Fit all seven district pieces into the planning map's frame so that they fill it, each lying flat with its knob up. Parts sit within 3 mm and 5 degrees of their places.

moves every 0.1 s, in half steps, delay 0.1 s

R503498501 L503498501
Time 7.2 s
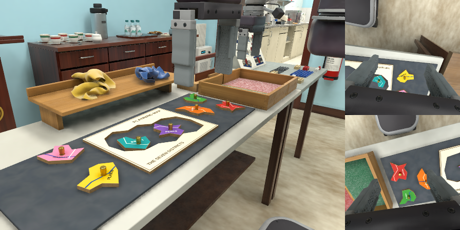C522 R564536474500600500434500425094e600419469 L511524346500600500434500425094e550414369

B500503500
B501511502
B503522503
B504532505
B505542506
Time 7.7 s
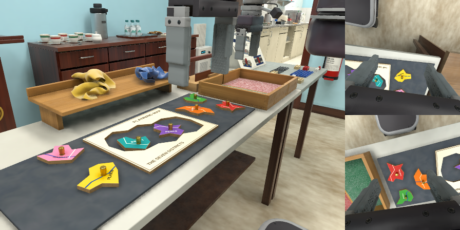C522 R560536470500600500434500425094e596419466 L507524342500600500434500425094e547414365

B505550507
B506557508
B506561509
B507564509
B507565509
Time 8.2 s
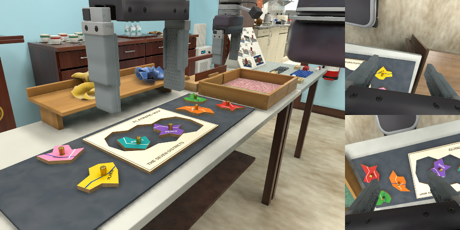C522 R537536448500600500437500423094e575419447 L488524319500600500437500423094e529414345

B507562509
B506558508
B506552507
B505546506
B504537505
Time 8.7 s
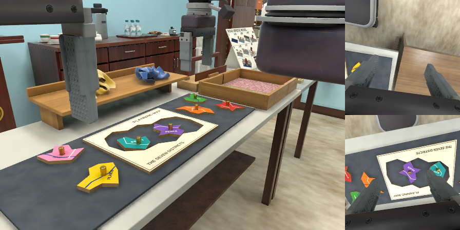C522 R514536424500600500439500421094e551419424 L468524293500600500439500421094e508414321

B503527504
B502516503
hold
hold
hold
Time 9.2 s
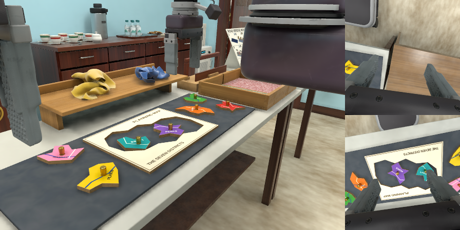C522 R506536416500600500440500420094e542419414 L462524285500600500440500420094e500413311

hold
hold
hold
hold
hold
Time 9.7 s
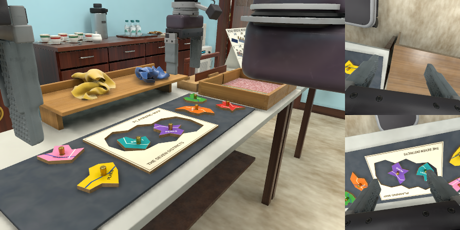C522 R506536416500600500440500420094e542419414 L462524285500600500440500420094e500414311

R508500510500500500485 L503500509500498500492
R513500519500500500471 L505504522500494500484
R523504545 L508516548501488502500
R536508570500500500485 L509528577499482503492
R547514590 L514538601500478500500
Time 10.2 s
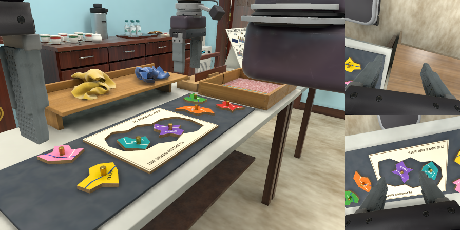C522 R509537423500600500440500420052e543419417 L463527292500600500445500417070e499414313

R551516597501500502486 L518546612500476500493
R552516599 L517550614500476500500
R553514596502500499494 L514548611503476501492
R553514596 L514546611503476501500
R552518594 L514546613503476501492
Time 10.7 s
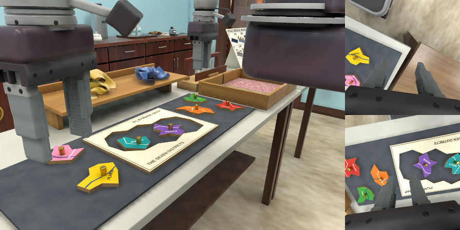C522 R522541447500600499440499420030e547420433 L466539321500600499464499407055e493417325

R543516578 L518542616503476501500
R535512562 L517544621503474501492
R520506535 L516548617503476501500
R509504514 L513552616503476501492
L517550614503476501500
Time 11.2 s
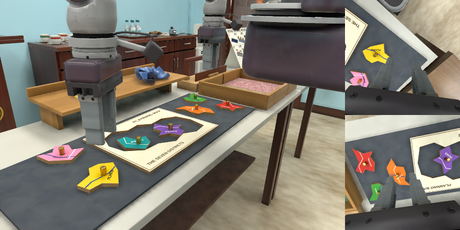C522 R530545463500600499440499420030e552423446 L469552351500600498485498401031e486425345

L519548614504476501500
L519548614504476501500
L517550614502476499500
L513548616502474499500
L512546614503476501503
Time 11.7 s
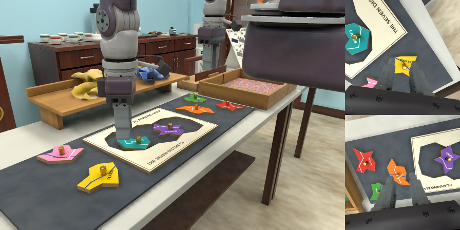C522 R530545463500600500440500420030e551423446 L473565380500600498508498400031e485438369

R502498499 L514548611503476501500
L513550609503476501497
L513544590504478501500
L510534568504484501500
L504520539
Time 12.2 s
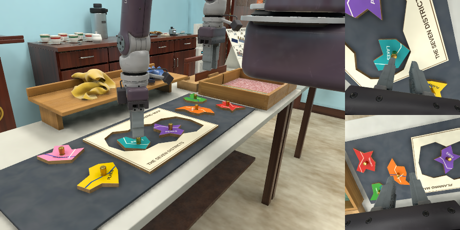C522 R530545464500600500440500420030e552423446 L476577406500600499528499404031e491453388

L503508514
L501502502502500499500
hold
L500498500
hold
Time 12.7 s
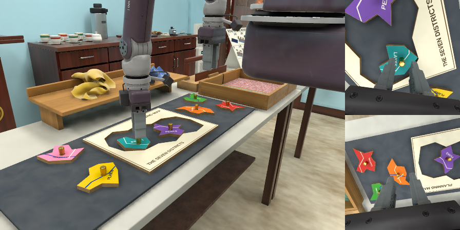C522 R530545463500600500440500420030e552423446 L476580409500600500530500405031e492457391

hold
hold
R501498497 L501498497
R503496495 L501496497
hold
R501498497 L501498497
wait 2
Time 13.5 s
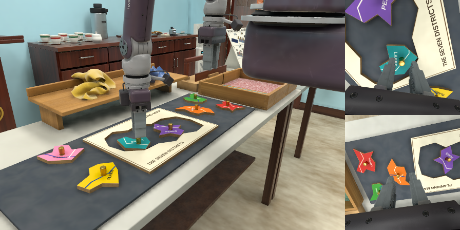C522 R530545463500600500440500420030e552423445 L476579409500600500530500405031e492456391

L499508498
L497520499
L497526499
L499526498
L500518500
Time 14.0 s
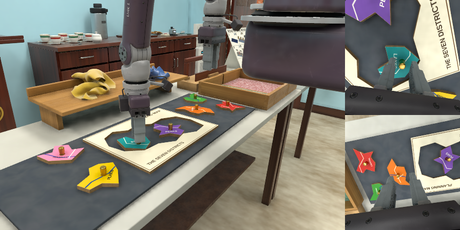C522 R530545463500600500440500420030e552423445 L476584409500600500530500405031e491460391

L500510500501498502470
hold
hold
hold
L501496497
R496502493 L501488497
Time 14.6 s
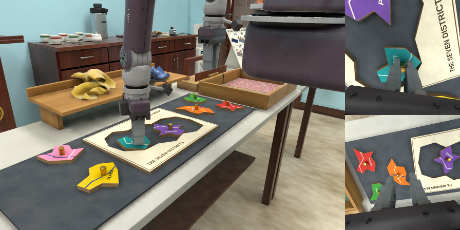C522 R530545463500600500440500420030e552423445 L476586410499600500531500405013e491463392

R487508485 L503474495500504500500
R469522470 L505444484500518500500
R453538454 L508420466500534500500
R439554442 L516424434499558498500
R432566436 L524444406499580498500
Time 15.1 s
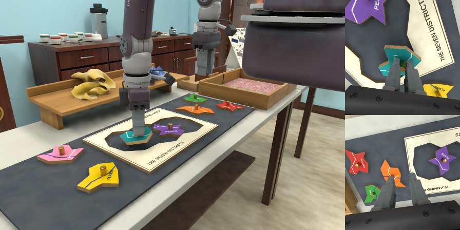C522 R524549458500600500440500420030e545427443 L476575406499600500519501402014e492452388

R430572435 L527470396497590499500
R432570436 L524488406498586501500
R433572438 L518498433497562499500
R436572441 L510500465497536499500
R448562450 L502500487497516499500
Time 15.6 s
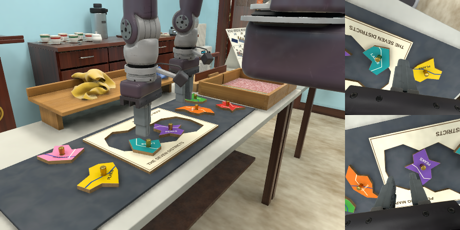C522 R506568442501600500440501420030e528445433 L482568384499600501452500412000e490441377

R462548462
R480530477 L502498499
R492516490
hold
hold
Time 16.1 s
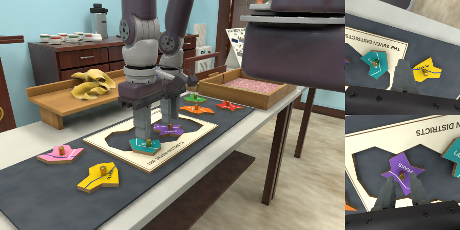C522 R497579433500600500440501420030e522457427 L482568383500600500446500416000e490441376

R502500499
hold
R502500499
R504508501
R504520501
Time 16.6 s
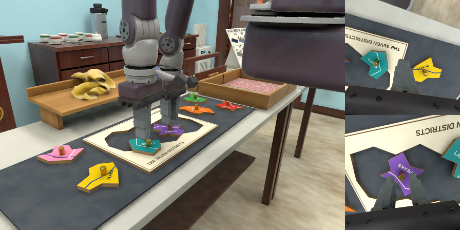C522 R497580433500600500440500420030e522457427 L482568383500600500446500416000e490441376

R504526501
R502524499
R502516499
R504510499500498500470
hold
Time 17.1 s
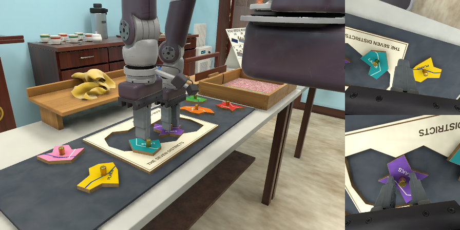C522 R498586433500600500440500420030e521462428 L482568383500600500446500416000e490441376

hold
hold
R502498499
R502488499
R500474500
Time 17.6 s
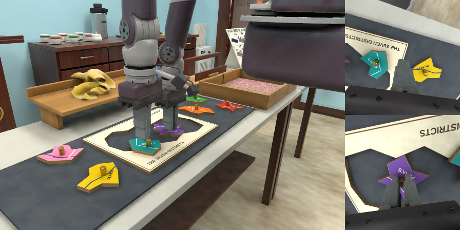C522 R498586433500600500440500420013e521463428 L482568383500600500446500416000e490441376

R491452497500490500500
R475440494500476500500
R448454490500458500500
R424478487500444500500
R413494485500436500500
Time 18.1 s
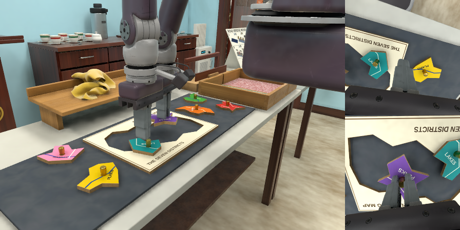C522 R490575432501600500460500409013e522455426 L482568382500600500446500416000e490441376

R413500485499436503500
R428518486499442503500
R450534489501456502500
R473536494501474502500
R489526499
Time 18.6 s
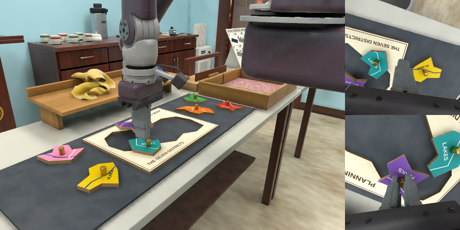C522 R472580428501600500507500400013e516468422 L482568383500600500446500416000e490441376

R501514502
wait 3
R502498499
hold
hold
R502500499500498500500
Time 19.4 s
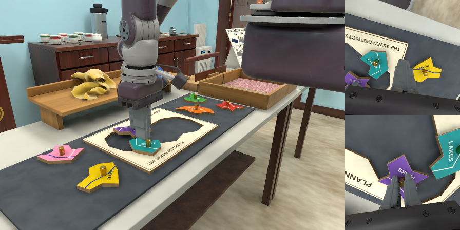C522 R471583428500600500509500400013e516472422 L482568382500600500446500416000e490441376

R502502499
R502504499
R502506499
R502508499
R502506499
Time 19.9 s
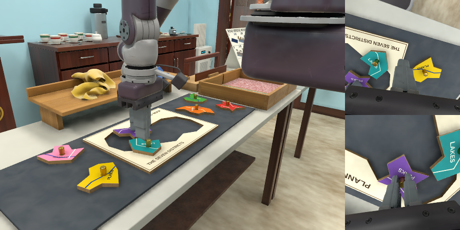C522 R471584428501600500510500400013e516474422 L482568383500600500446500416000e490441376

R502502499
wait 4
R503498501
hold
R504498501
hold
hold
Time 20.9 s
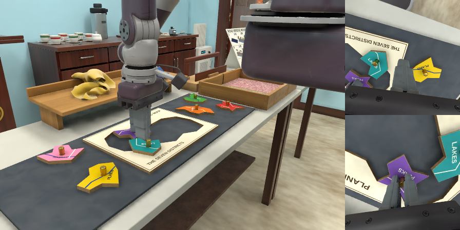C522 R471585428501600500510500400013e516475422 L482568383500600500446500416000e490441376

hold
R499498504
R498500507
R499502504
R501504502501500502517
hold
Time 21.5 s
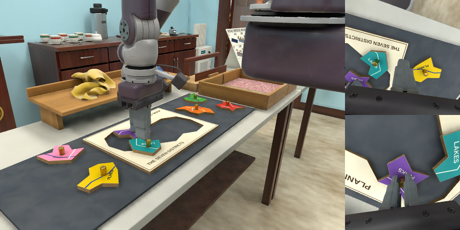C522 R471586429501600500510500401013e516475423 L482568382500600500446500416000e490441376

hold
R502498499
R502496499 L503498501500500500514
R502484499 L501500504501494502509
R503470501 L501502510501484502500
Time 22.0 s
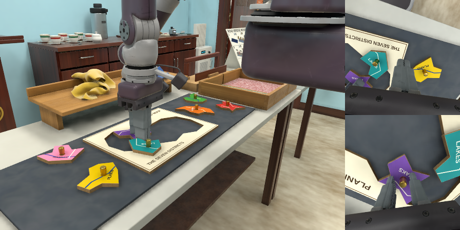C522 R471586429500600500510500400030e516476422 L482568383500600500446500416014e490441376

R506454506 L503506522500462500508
R515444518 L506512536500442500516
R532458544 L505518547500428500500
R547480573499502498500 L504520551500424500506
R559494594 L505518553501422502500
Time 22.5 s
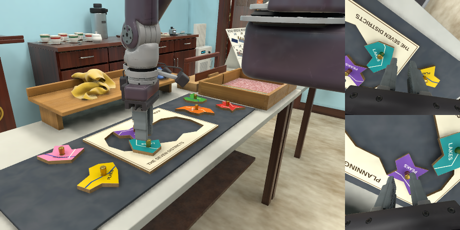C522 R474576434499600500510500400030e518464425 L482571390500600500482500402024e492445380

R564498603500502500500 L508516550501426502500
R568500602500502500500 L508514542503436501500
R568500597 L506512530502450499500
R567500594502502499500 L503506516502470499500
R567500594 L502502506
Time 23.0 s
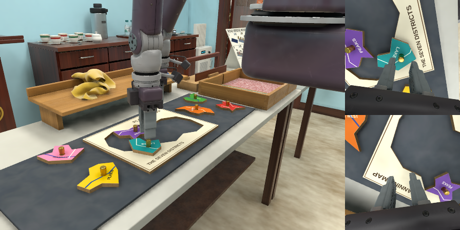C522 R489575459499600499508499400030e525460443 L483576401500600499542500409030e495451387

R566500598502502499500 L500500500501498502500
R569500601
R570500603501502497500
R570500603
R569500601502502499500
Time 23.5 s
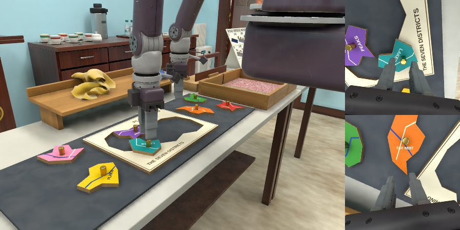C522 R507576485500600499507499400030e536460460 L483576402499600500547500412030e495451388

R568500602
R561508589
R550518574
R531518542502502499500
R515512518
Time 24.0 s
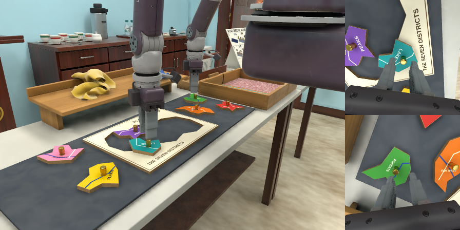C522 R522578509500600499506499400030e548466474 L483576402499600500547500412030e495451388

hold
hold
hold
hold
hold
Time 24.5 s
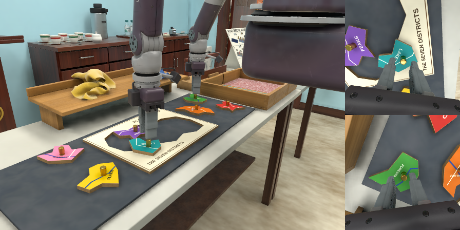C522 R524580512500600500505500400030e550468475 L483576402499600500547500412030e495451388

R499498498
R497498497
hold
hold
hold
L503512495
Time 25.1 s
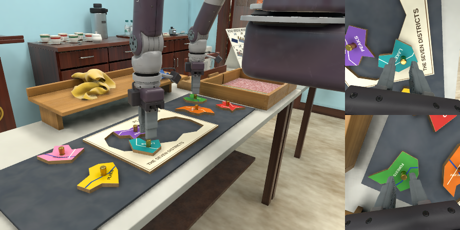C522 R524580511500600500505500400030e549469475 L483576402499600500547500412030e495451388

L504526492501500497500
L504532494
L501530497
L499524498
Re498502501 L499514498501500502470e501518497
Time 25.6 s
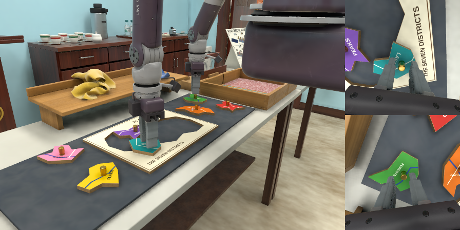C522 R524580511500600500505500400030e549469475 L484583402501600500547500412030e493457389

hold
R501496497 L501500497
hold
L502498499
L501488497
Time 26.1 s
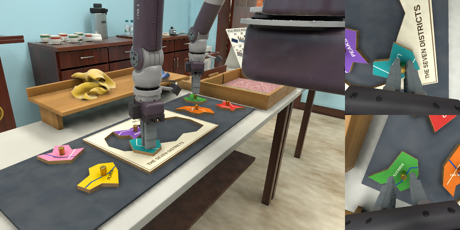C522 R524580511500600500505500400030e549468475 L483584402500600500547500412013e494459389

L502474499500502500500
L503456508500516500500
L506448519500532500500
L511460540500558500500
L517482558500580500500
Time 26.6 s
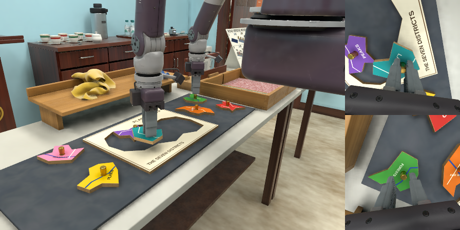C522 R524580511500600500505500400030e549468475 L484575405500600500532500405013e496452388

L520496565500590500500
L522498566500592500500
L523498568500594500500
L523498568502592499500
L523498568502592499500
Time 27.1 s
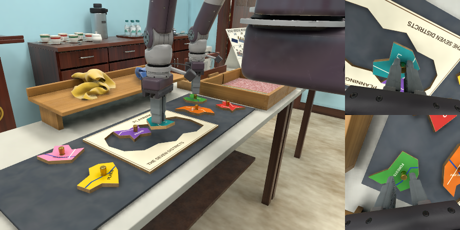C522 R524580512500600500505500400030e549468475 L490575422499600499452499412013e503453396

L525498568500594500500
L522498566500594500500
L518496568502594499500
L518498566502592499500
L519504563502592499500
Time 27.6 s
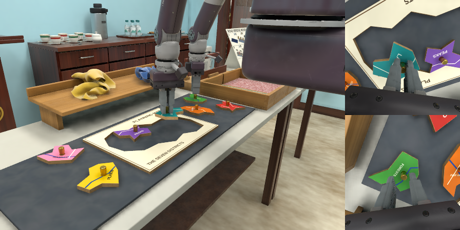C522 R524580512500600500505500400030e549468475 L495574441500600500402500479013e509459403

L517522551502578499500
L513538538502562499500
L506538517502536499500
L503528503
L501514497503502501500
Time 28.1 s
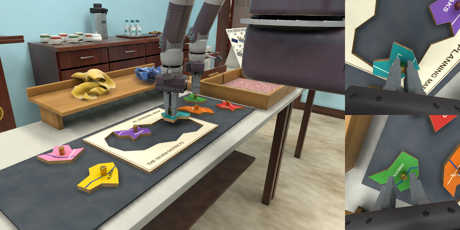C522 R524580512500600500505500400030e549468475 L498582452500600500406500533013e512471408

hold
hold
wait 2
L499500498
L501502497
L501504497
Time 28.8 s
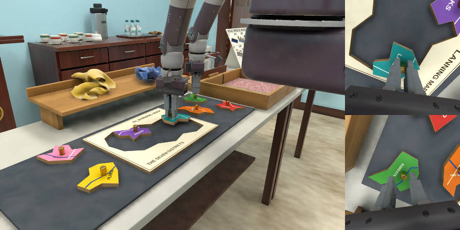C522 R524580511500600500505500400030e549468475 L498583451500600500406500533013e513472408

L501506497500500500500
L499508498
hold
hold
hold
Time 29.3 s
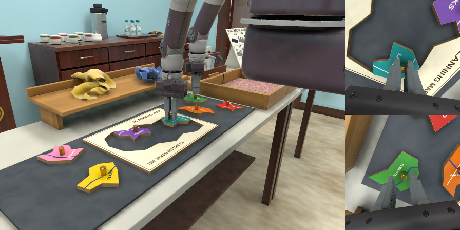C522 R524580511500600500505500400030e549468475 L498585451500600500406500533013e513475408

hold
R503508495 L501500502
R502518493 L499502504
R502524493 L501502504
R501522496 L500502500
R499516498 L500500500
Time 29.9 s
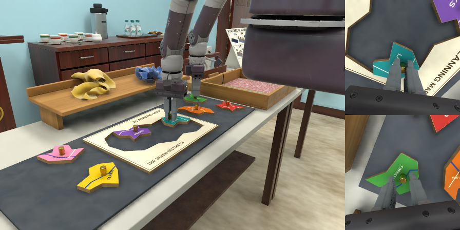C522 R524583511500600500505500400030e549471475 L498586452500600500406500533013e513476409

R499510498502500499470 L500498500500500500517
L500498500
hold
hold
R502496499 L501496497
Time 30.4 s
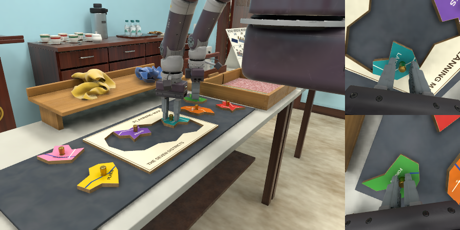C522 R524586511500600500505500400013e549474475 L498586453500600500406500533030e513476409

R502486499500500500500 L501484497
R499472496 L501470496
R494450481500508500500 L495454491
R485438461500518500500 L484444482500496500500
R468450430500532500500 L457458459500492500500
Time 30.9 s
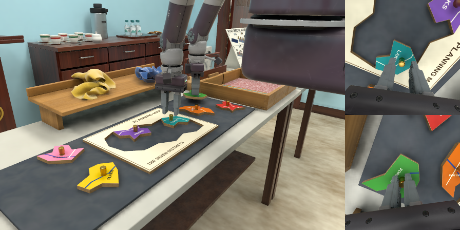C522 R523579509500600501501501400013e548468474 L498579452500600500406500533030e513471408

R455472401497542499500 L429478439500488500500
R449492384497548499500 L412494424500486500500
R447498378498552501500 L403496418500484500500
R447498378498552501500 L402498414500484500500
R447498378498550501500 L402498414498484501500
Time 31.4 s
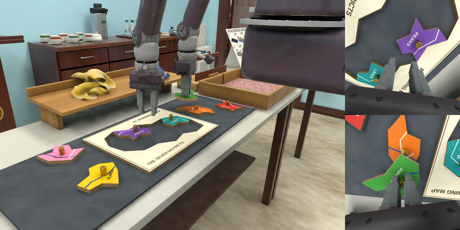C522 R511574483500600500462501408013e539457461 L477575435500600501402500521030e500462400

R446500377498550501500 L404500414498486501500
R446502375498552501500 L402498414498486501500
R446502377498550501500 L404498414499484503500
R447500379498550501500 L404500414499484503500
R447498378498550501500 L400500415501484502500
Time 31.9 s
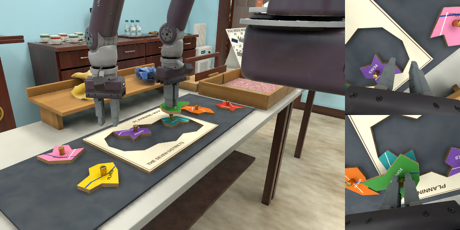C522 R497575451501600500425501434013e527455441 L452575413500600500400500508030e484461387

R447498378501552502500 L401502417500486500500
R448500380501552502500 L412510426498486501500
R451504384498550501500 L429518439499488503500
R460520406496542501500 L456518464499492503500
R472538429498534501500 L480512484
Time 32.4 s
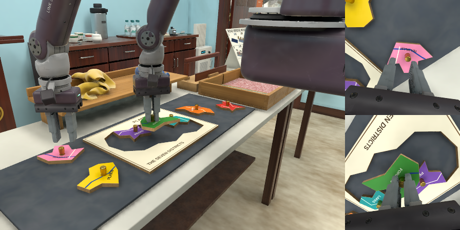C522 R483576421501600501404501474013e520457419 L430578394501600501400501496030e471467373

R485538463499520503500 L495504497
R495528485
R501514496
hold
hold
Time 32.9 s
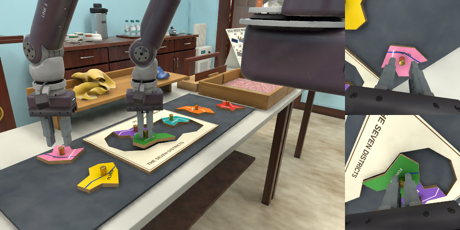C522 R480583414500600500401500485013e517466413 L428579394500600500400500495030e469469372

hold
hold
R503498503
L504498501
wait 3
R504500501
R505500503500502500500
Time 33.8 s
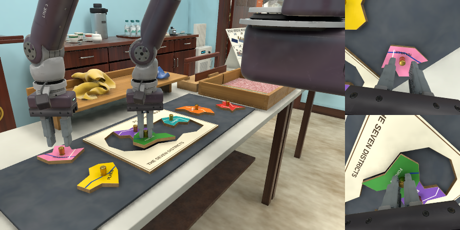C522 R480583414500600500401500485013e517466413 L429579394500600500400500495030e469469372

R505502503
R503504501
R502508499
R502508499
hold
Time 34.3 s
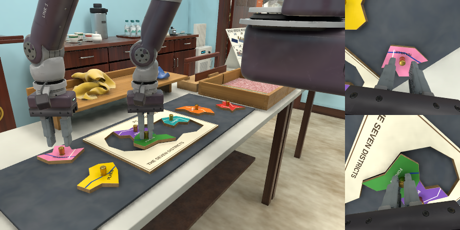C522 R481584414500600500401500486013e517467413 L429579394500600500400500495030e469469372

R502500499
hold
hold
R504498499 L503508501
R503500497 L503518501
R503502497 L503524501
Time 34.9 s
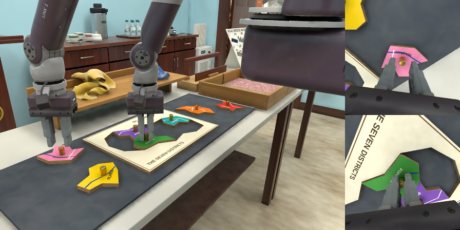C522 R481585414500600500401500486013e517468413 L429580394500600500400500495030e469470372

R504502499 L503522501
L503516501
R504500499500500500517 L502508499501498502470
L502502499
hold
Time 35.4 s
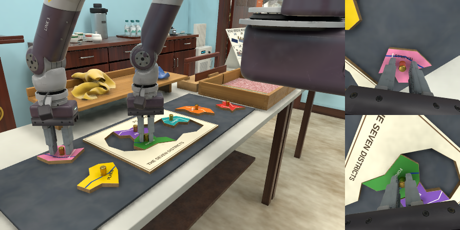C522 R481586414500600500401500486029e517469413 L429586394500600500400500495015e469475372

hold
R503496501 L503498501
R502486499 L503488501
R503472501 L505472503
R509452508 L515450508500496500500
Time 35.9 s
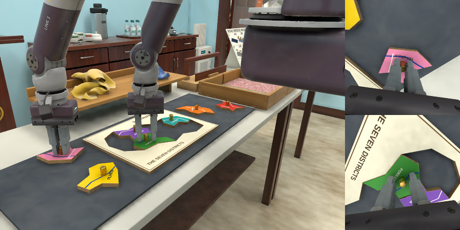C522 R481584414500600500401500486030e517468413 L429584394500600500400500494013e469475372

R521442518 L533440516499490498500
R543456541 L561454532500482500500
R566480567 L587478545500474500500
R581494585e516470566 L600492555499470498500e527482523
R590498594 L606496560499470498500
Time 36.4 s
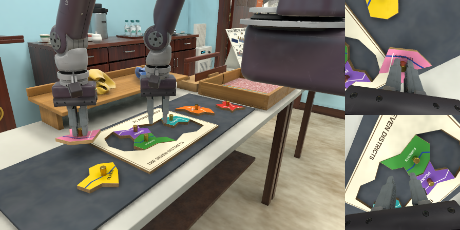C522 R491575424500600500401500486030e521456418 L442575401499600500402499479013e475461377

R593498596 L608496559500470500500
R597498594 L614498557500470500500
R596498592 L609496556501470497500
R596502592 L607498555501470497500
R597502596 L607498557501468497500
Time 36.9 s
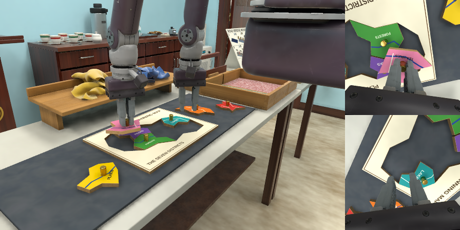C522 R514575448499600500401499486030e529450439 L470574416499600500411499454013e490456389

R597500596 L608498559500468500500
R593500598 L609498561500470500500
R593500598 L611498560501470497500
R593500598 L610498558501470497500
R590500592 L606500553501470497500
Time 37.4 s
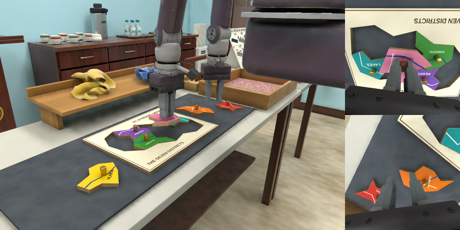C522 R539576474500600500401500486030e545449462 L498574432499600499428499431013e509456400

R580508583 L588518544502474499500
R567516568 L566538533502480499500
R542516543 L536540520501488497500
R519512519 L513528508
R506506504 L501514502
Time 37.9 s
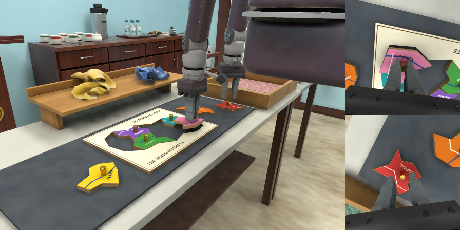C522 R555579491499600499401499486030e562453475 L515581441500600499441499419013e522463407

hold
hold
R502498499500500500500
hold
R499498498
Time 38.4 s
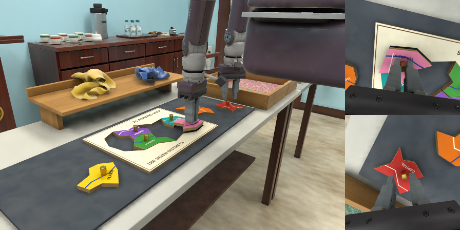C522 R556579491500600500401500486030e563454476 L515583442500600499441500419013e522465407

hold
hold
R499498496 L501498496
R498498494 L498498494
hold
hold
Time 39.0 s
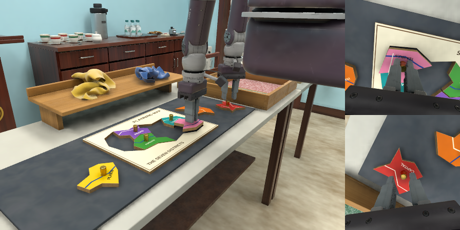C522 R555580491500600500401500486030e562454476 L515583441500600499441500419013e522465407

hold
L502498499503498501500
hold
L501502497
L501504496
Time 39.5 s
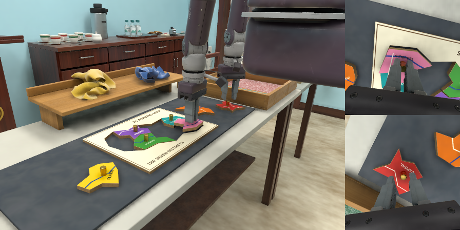C522 R555580491500600500401500486030e562454476 L515583441500600500442500419013e522465407

L501508496
L501508497
hold
hold
hold
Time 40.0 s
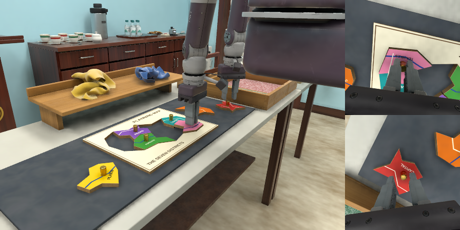C522 R555580491500600500401500486030e562454476 L515585441500600500442500419013e522466407

L501498496
hold
L501490497
L501482497
L501484497497500499500
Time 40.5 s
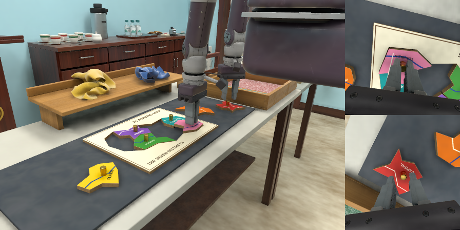C522 R555580491500600500401500486030e562454476 L515584441500600501442500419013e522466407

L501492497497500497500
L499498498496500495500
L500498500498500494500
hold
hold
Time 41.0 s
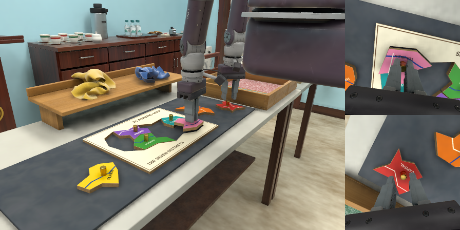C522 R555580491500600500401500486030e562454476 L515582441503600498442500419013e521465407

hold
L501500496
L501502496
L501504496
L499504498
L499506498
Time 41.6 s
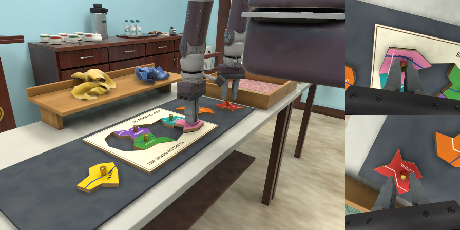C522 R555580491500600500401500486030e562454476 L515583441503600498442500419013e521466407

L499508498
L501506497
hold
hold
hold
R499508496 L499500498
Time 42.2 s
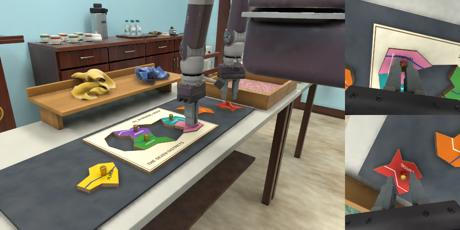C522 R555580491500600500401500486030e562454476 L515585441503600498442500419013e521467407

R498518494 L502502499
R498524494 L502502499
R499522496 L502502499
R501516497
R501510497500500500470 L502502499500500500517
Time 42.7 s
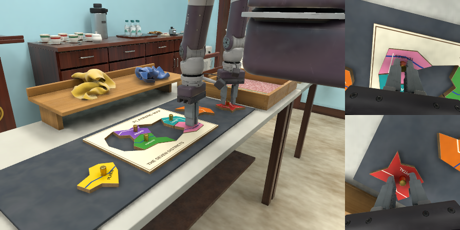C522 R555585490500600500401500486030e561459476 L515586441503600498442500419013e521468407

R499504498
hold
hold
R501496497 L501494497501500502500
R501488497 L499484498503500503500
R499474496500498500500 L497472497504500507500
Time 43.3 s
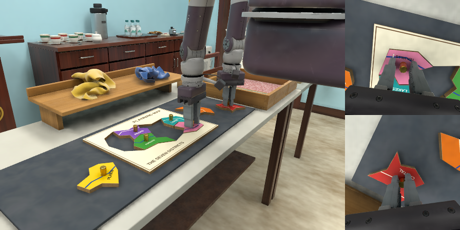C522 R555586490500600500401500486013e561460477 L515586441503600498442500419030e521468408

R485452488500488500500 L492454490
R470440474500476500500 L485444480
R441452454500460500500 L466458454
R413474436500446500500 L445480430
R398490426500436500500 L431496413
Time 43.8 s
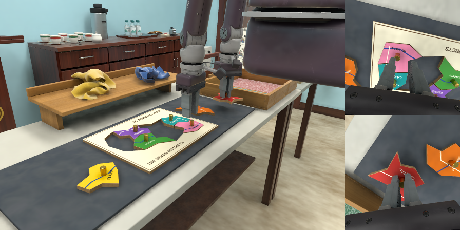C522 R548575485500600500405500470013e557450471 L512576437500600500442500419030e519457404

R394496421500434500500 L425500407500502500500
R395496419498432501500 L422500399
R396496416499432503500 L422498397
R394496417499432503500 L422498397
R393498420499434503500 L424498399
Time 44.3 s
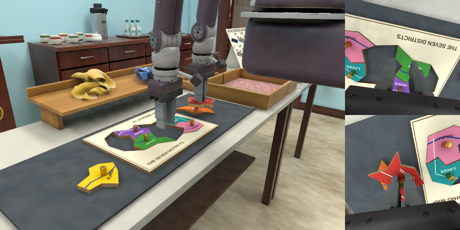C522 R522574466501600500438501422013e537450453 L492575413501600501441501419030e503452393

R391500420498434501500 L424500399499502503500
R394502421498432501500 L425500401
R404504427499434503500 L425500401
R419506434499442503500 L426500404498500501500
R443520454499458503500 L434508415
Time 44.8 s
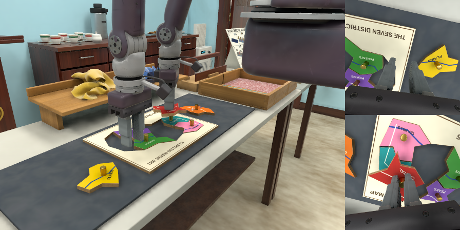C522 R495575446501600500493500400013e524455435 L473575387500600501440501420030e486450376

R470534474499476503500 L446518432
R488536489499488503500 L467520456
R497528497 L482514478
hold
R503502501 L499500498
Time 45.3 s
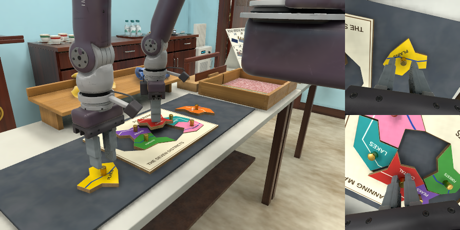C522 R486582439501600500515500401013e520464430 L461579372501600501440501420030e477454365

hold
hold
hold
hold
R504498501 L503498501
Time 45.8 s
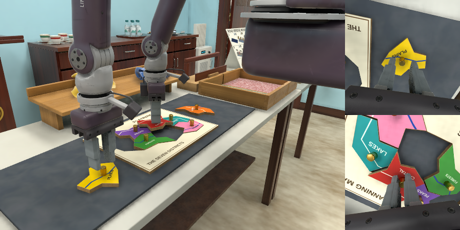C522 R486582439500600500514500401013e520464430 L460579372500600500440500420030e476454364

R505498503 L505498503
hold
hold
hold
R502500499500502500500
R503500497
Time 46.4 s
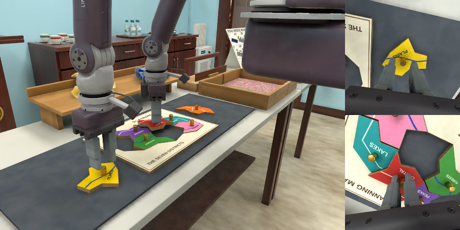C522 R486582439500600500514500401013e520464430 L461579372500600500440500420030e477454365

R503502497
R502504499
R502508499
R502510499
hold
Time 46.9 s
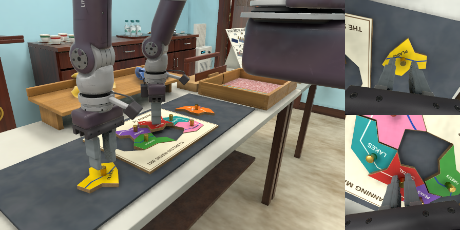C522 R486583439501600500514500401013e519465430 L461579372500600500440500420030e477454365

R503508501 L501498502
R503508501
hold
R503506501
R503498501
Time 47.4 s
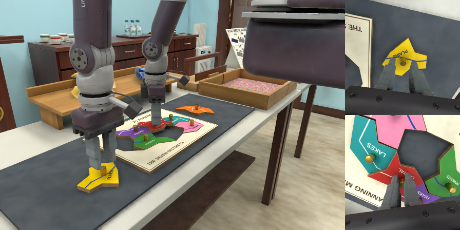C522 R486584439500600500514500401013e519466430 L461579372500600500440500420030e477454365

R504490501
R504488501499502503500
R504492499
R502496499497500503500
R502498499497500503500
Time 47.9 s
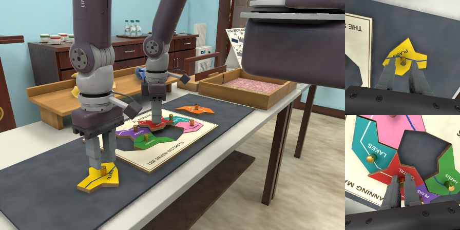C522 R487583439499600499513499401013e520464430 L461579373500600500440500420030e477454365

hold
hold
hold
R500498500501500502500
hold
R502502499
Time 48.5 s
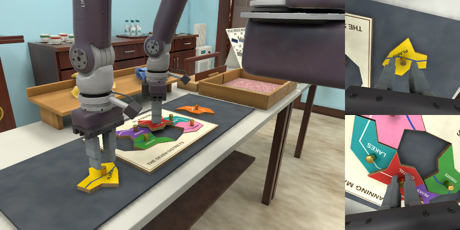C522 R486583439498600498513499401013e520464431 L461579373500600500440500420030e477454365

R502506499
R502508499
R502508499
R504508501
R504506501
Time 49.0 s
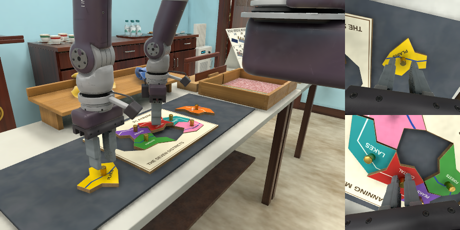C522 R486584438497600499513499401013e520465431 L461579372500600500440500420030e477454365

hold
hold
R504490501
R503482501
R502484499499500504500
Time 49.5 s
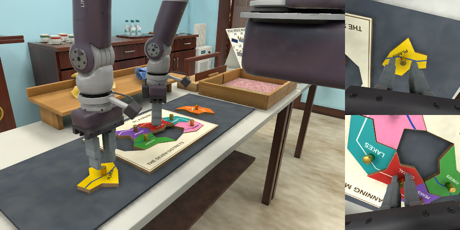C522 R486584439497600498513499401013e520465431 L461579372500600500440500420030e477454365

R502492499499502509500
R504498499499502511500
R503498501499502509500
hold
R502498499499500503500
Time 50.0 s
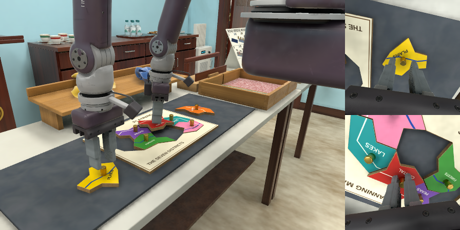C522 R487583439491600497511499401013e521462432 L461579373500600500440500420030e477454365

hold
hold
R502498499502500499500
hold
R502502499
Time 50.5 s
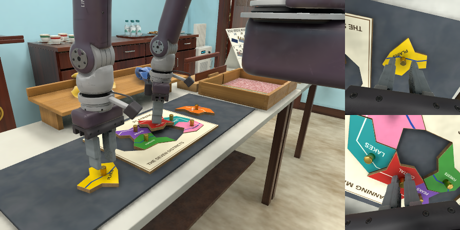C522 R487583438490600498512499401013e521462432 L461579373500600500440500420030e477454365

R502506499501498502500
R502508499
R502510499
hold
hold
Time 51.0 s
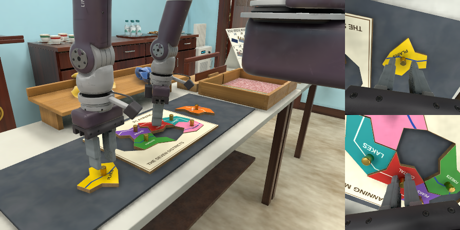C522 R487585438490599498513499401013e521464431 L461579373500600500440500420030e477454365

hold
hold
R501500502 L502508499500502500500
R499500503500502500500 L502520499
R499502503 L500526500
R501502502 L500524500
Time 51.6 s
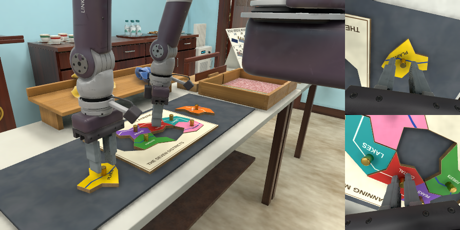C522 R486585439490599498512499401013e521465432 L461582372500600500440500420030e476456365

R501502502500500500500 L500516500
R501500502500500500517 L501510497500500500470
hold
L502500499
hold
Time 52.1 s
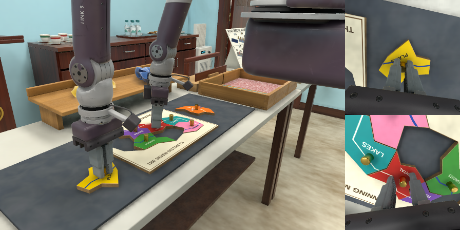C522 R486586439490599498512499401030e521465432 L460586372500600500440500420013e475460365

R504498499501500497500 L503496501
R504488501503500489500 L503486501
R509474501502502480500 L505472503
R514454510501508485500 L513450515501506502500
R522446522503518495500 L528438533500512500500
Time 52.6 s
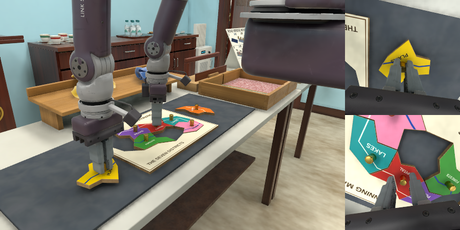C522 R487582439499600499511499401030e520464431 L461582373500600500439500421013e476458365

R545462546502540499500 L548452562498522501500
R566482573500562500500 L566476590500530500500
R581494593499576498500 L576494608499534498500
R590494601499582498500 L580500615499536498500
R595496601500582500500 L583500616502536499500
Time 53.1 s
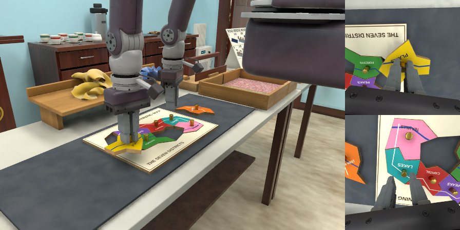C522 R501576456500600500463500407030e526455441 L475574393499600499422499437013e487449378

R592500594502580499500 L583498610502536499500
R582508582501576497500 L579498611502536499500
R567518568501566497500 L573506604501534497500
R544520544502544499500 L559524590503530497500
R520514521502520499500 L545540565503524497500
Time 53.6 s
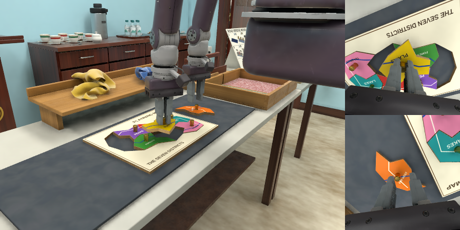C522 R522578477500600499414500449030e539455460 L494575421499600499407499464013e505453396

L526538534502514499500
L512526511
L504512499
L501504497502500499500
L499500498
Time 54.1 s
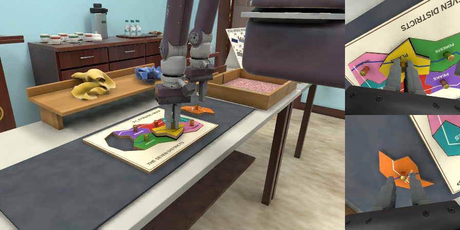C522 R523579479500600500412500453030e541456462 L499583428500600500404499472013e510461402

hold
hold
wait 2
R499498496 L499498496
hold
hold
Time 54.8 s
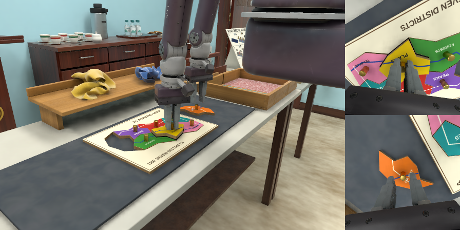C522 R523579479500600500412500453030e540456462 L499583428500600500404500472013e510462402

hold
L501498497
L501498497500502500500
L501500497
L501504497
L501508497
L501510497
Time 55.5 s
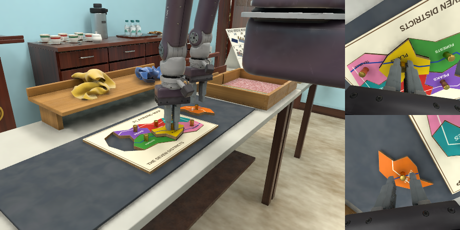C522 R523579479500600500412500453030e540456462 L499583428500600500404500473013e510462402

L501506497
hold
hold
R501508497 L501500497
R500520500500502500500 L499502498
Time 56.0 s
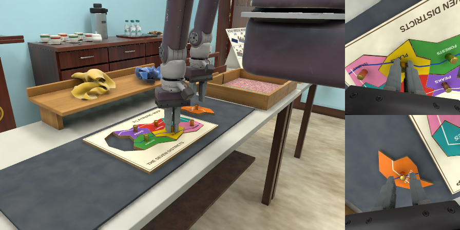C522 R523579479500600500412500453030e540456462 L499585428500600500404500473013e510464402

R500524500 L499502498
R501524497 L499502498
R501518497
R501510497501500502470 L499500498500500500517
R501502497
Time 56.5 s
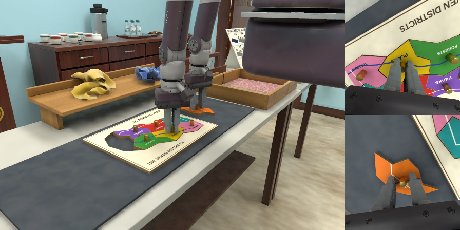C522 R523585479500600499411500453025e540462462 L499586428500600500404500473014e509464402

hold
hold
R501498497 L501496497
R501488497 L501486497
R499474498500496500500 L501472496
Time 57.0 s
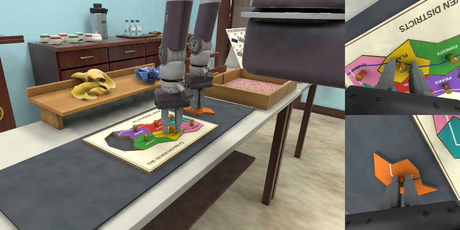C522 R523586479500600500412500453013e540462463 L499586428500600500404500473030e509464402

R490452489500484500500 L497446491
R477438474500468500500 L489426480
R456450451500444500500 L474432454
R439476432499424498500 L461454427
R427490421500414500500 L450476405
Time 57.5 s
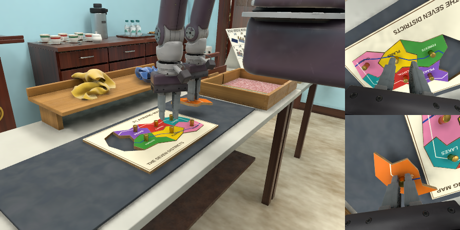C522 R517575472500600500430500429013e538453457 L495572421500600500404500473030e508451397

R424496418500412500500 L445494398
R424498416500410500500 L443500392
R424498416498410501500 L441500391
R426498417499410503500 L443500392
R428498416499410503500 L446500394
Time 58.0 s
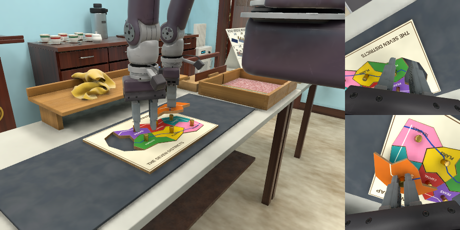C522 R497574451501600500502500400013e526454440 L480570395501600501404501473030e494445383

R427500415499408503500 L443498392
R428500416498410501500 L444498394
R428498416498410501500 L450498401
R426498417499410503500 L456498413
R427500419499410503500 L470498441
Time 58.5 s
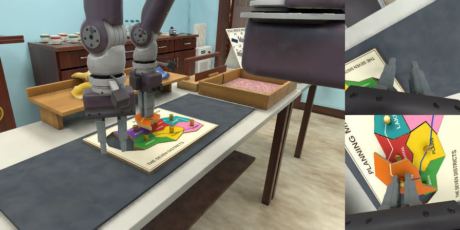C522 R478574429501600500575499434013e519460424 L466570369500600501404501473030e481444364

R433506425499414503500 L483498468
R444522439499426503500 L493498485
R458536455499442503500
R476538472499464503500
R492528488499486503500
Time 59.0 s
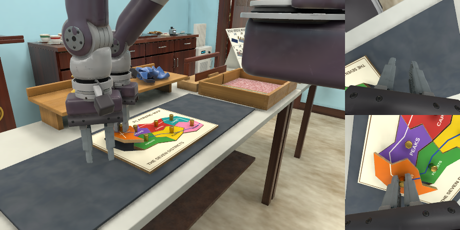C522 R463579413501600500600499494013e515474413 L463570362500600500404500473030e478444357

R499514498
hold
hold
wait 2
R503498501 L504498501
R505498503 L505498503
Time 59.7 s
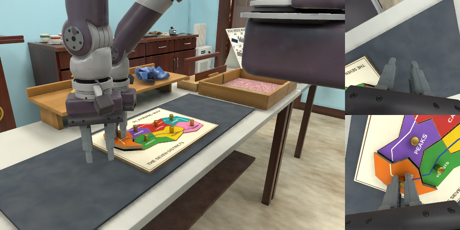C522 R462582412500600500600500496013e514479412 L463570362500600500404500473030e478444357

hold
hold
hold
R504498499
hold
R504500499
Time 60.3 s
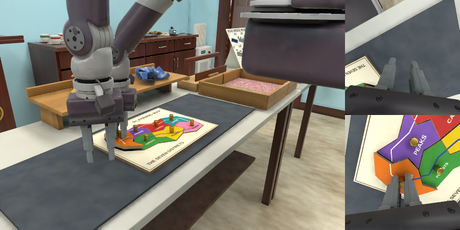C522 R463583412500600500600500496013e515479412 L463570362500600500404500473030e478444357

R504502499
R504506499
R502508499
hold
hold
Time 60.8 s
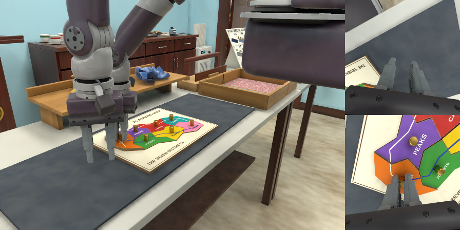C522 R463584412500600500600500496013e515480412 L463570362500600500404500473030e478444357

hold
R503502501
R503506501500500500517
hold
hold
R502498499
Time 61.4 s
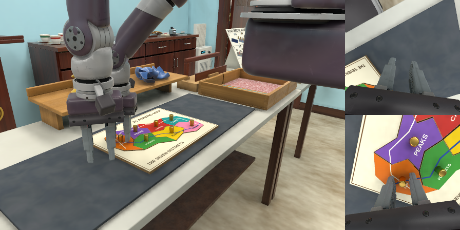C522 R463586412500600500600499496030e515482412 L463570362500600500404500473030e478444357

hold
R503490501
R503476503500502500500
R511446507500504500500
R520418515500508500500
R543400534500518500500
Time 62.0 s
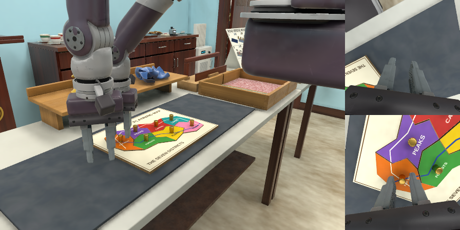C522 R463581413500600500600500495030e515476412 L463570362500600500404500473030e478444357

R567402556500528500500
R585426573499534498500
R595456582499536498500
R597478584501536497500
R599488583501538496500
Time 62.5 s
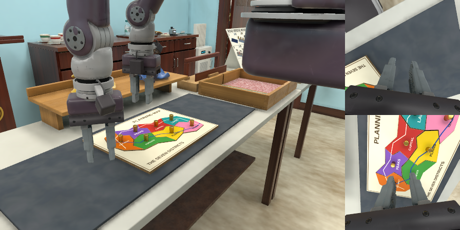C522 R480561427499600499596501471030e522448422 L463570362500600500404500473030e478444357

R599494583501538496500
R597498582499536498500
R596500580499536498500
R596502580501538497500
R595502582501538497500
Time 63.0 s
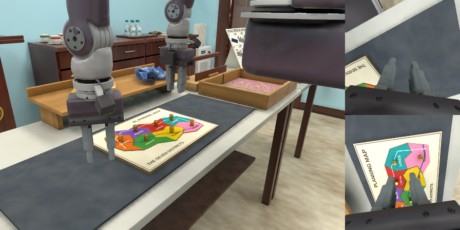C522 R504559449499600499581500441030e533439437 L463570362500600500404500473030e478444357

R592502581502536499500
R586500575502536499500
R579498567501532497500
R555498545501524497500
R532498525502514499500
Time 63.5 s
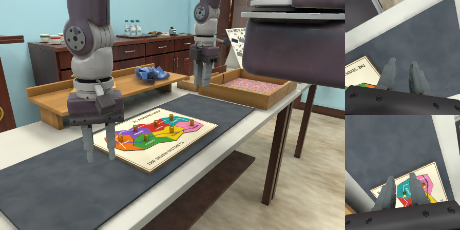C522 R526560469499600499558500418030e545437453 L463570363500600500404500473030e478444357

hold
R505498503
hold
hold
hold
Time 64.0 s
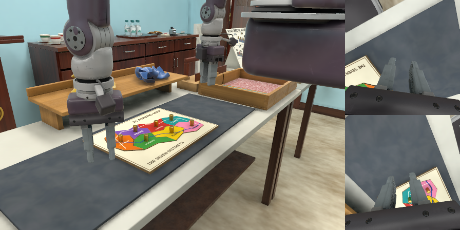C522 R530560472500600500553500415030e548437455 L463570363500600500404500473030e478444357

hold
hold
hold
hold
hold
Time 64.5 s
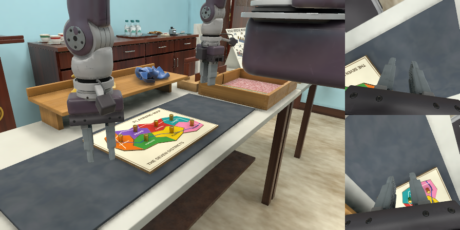C522 R530560472500600500553500415030e548437455 L463570363500600500404500473030e478444357

hold
hold
hold
hold
hold
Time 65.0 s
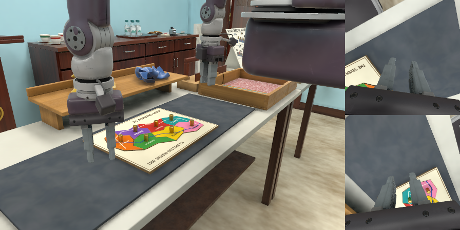C522 R530560472500600500553500415030e548437455 L463570363500600500404500473030e478444357

done
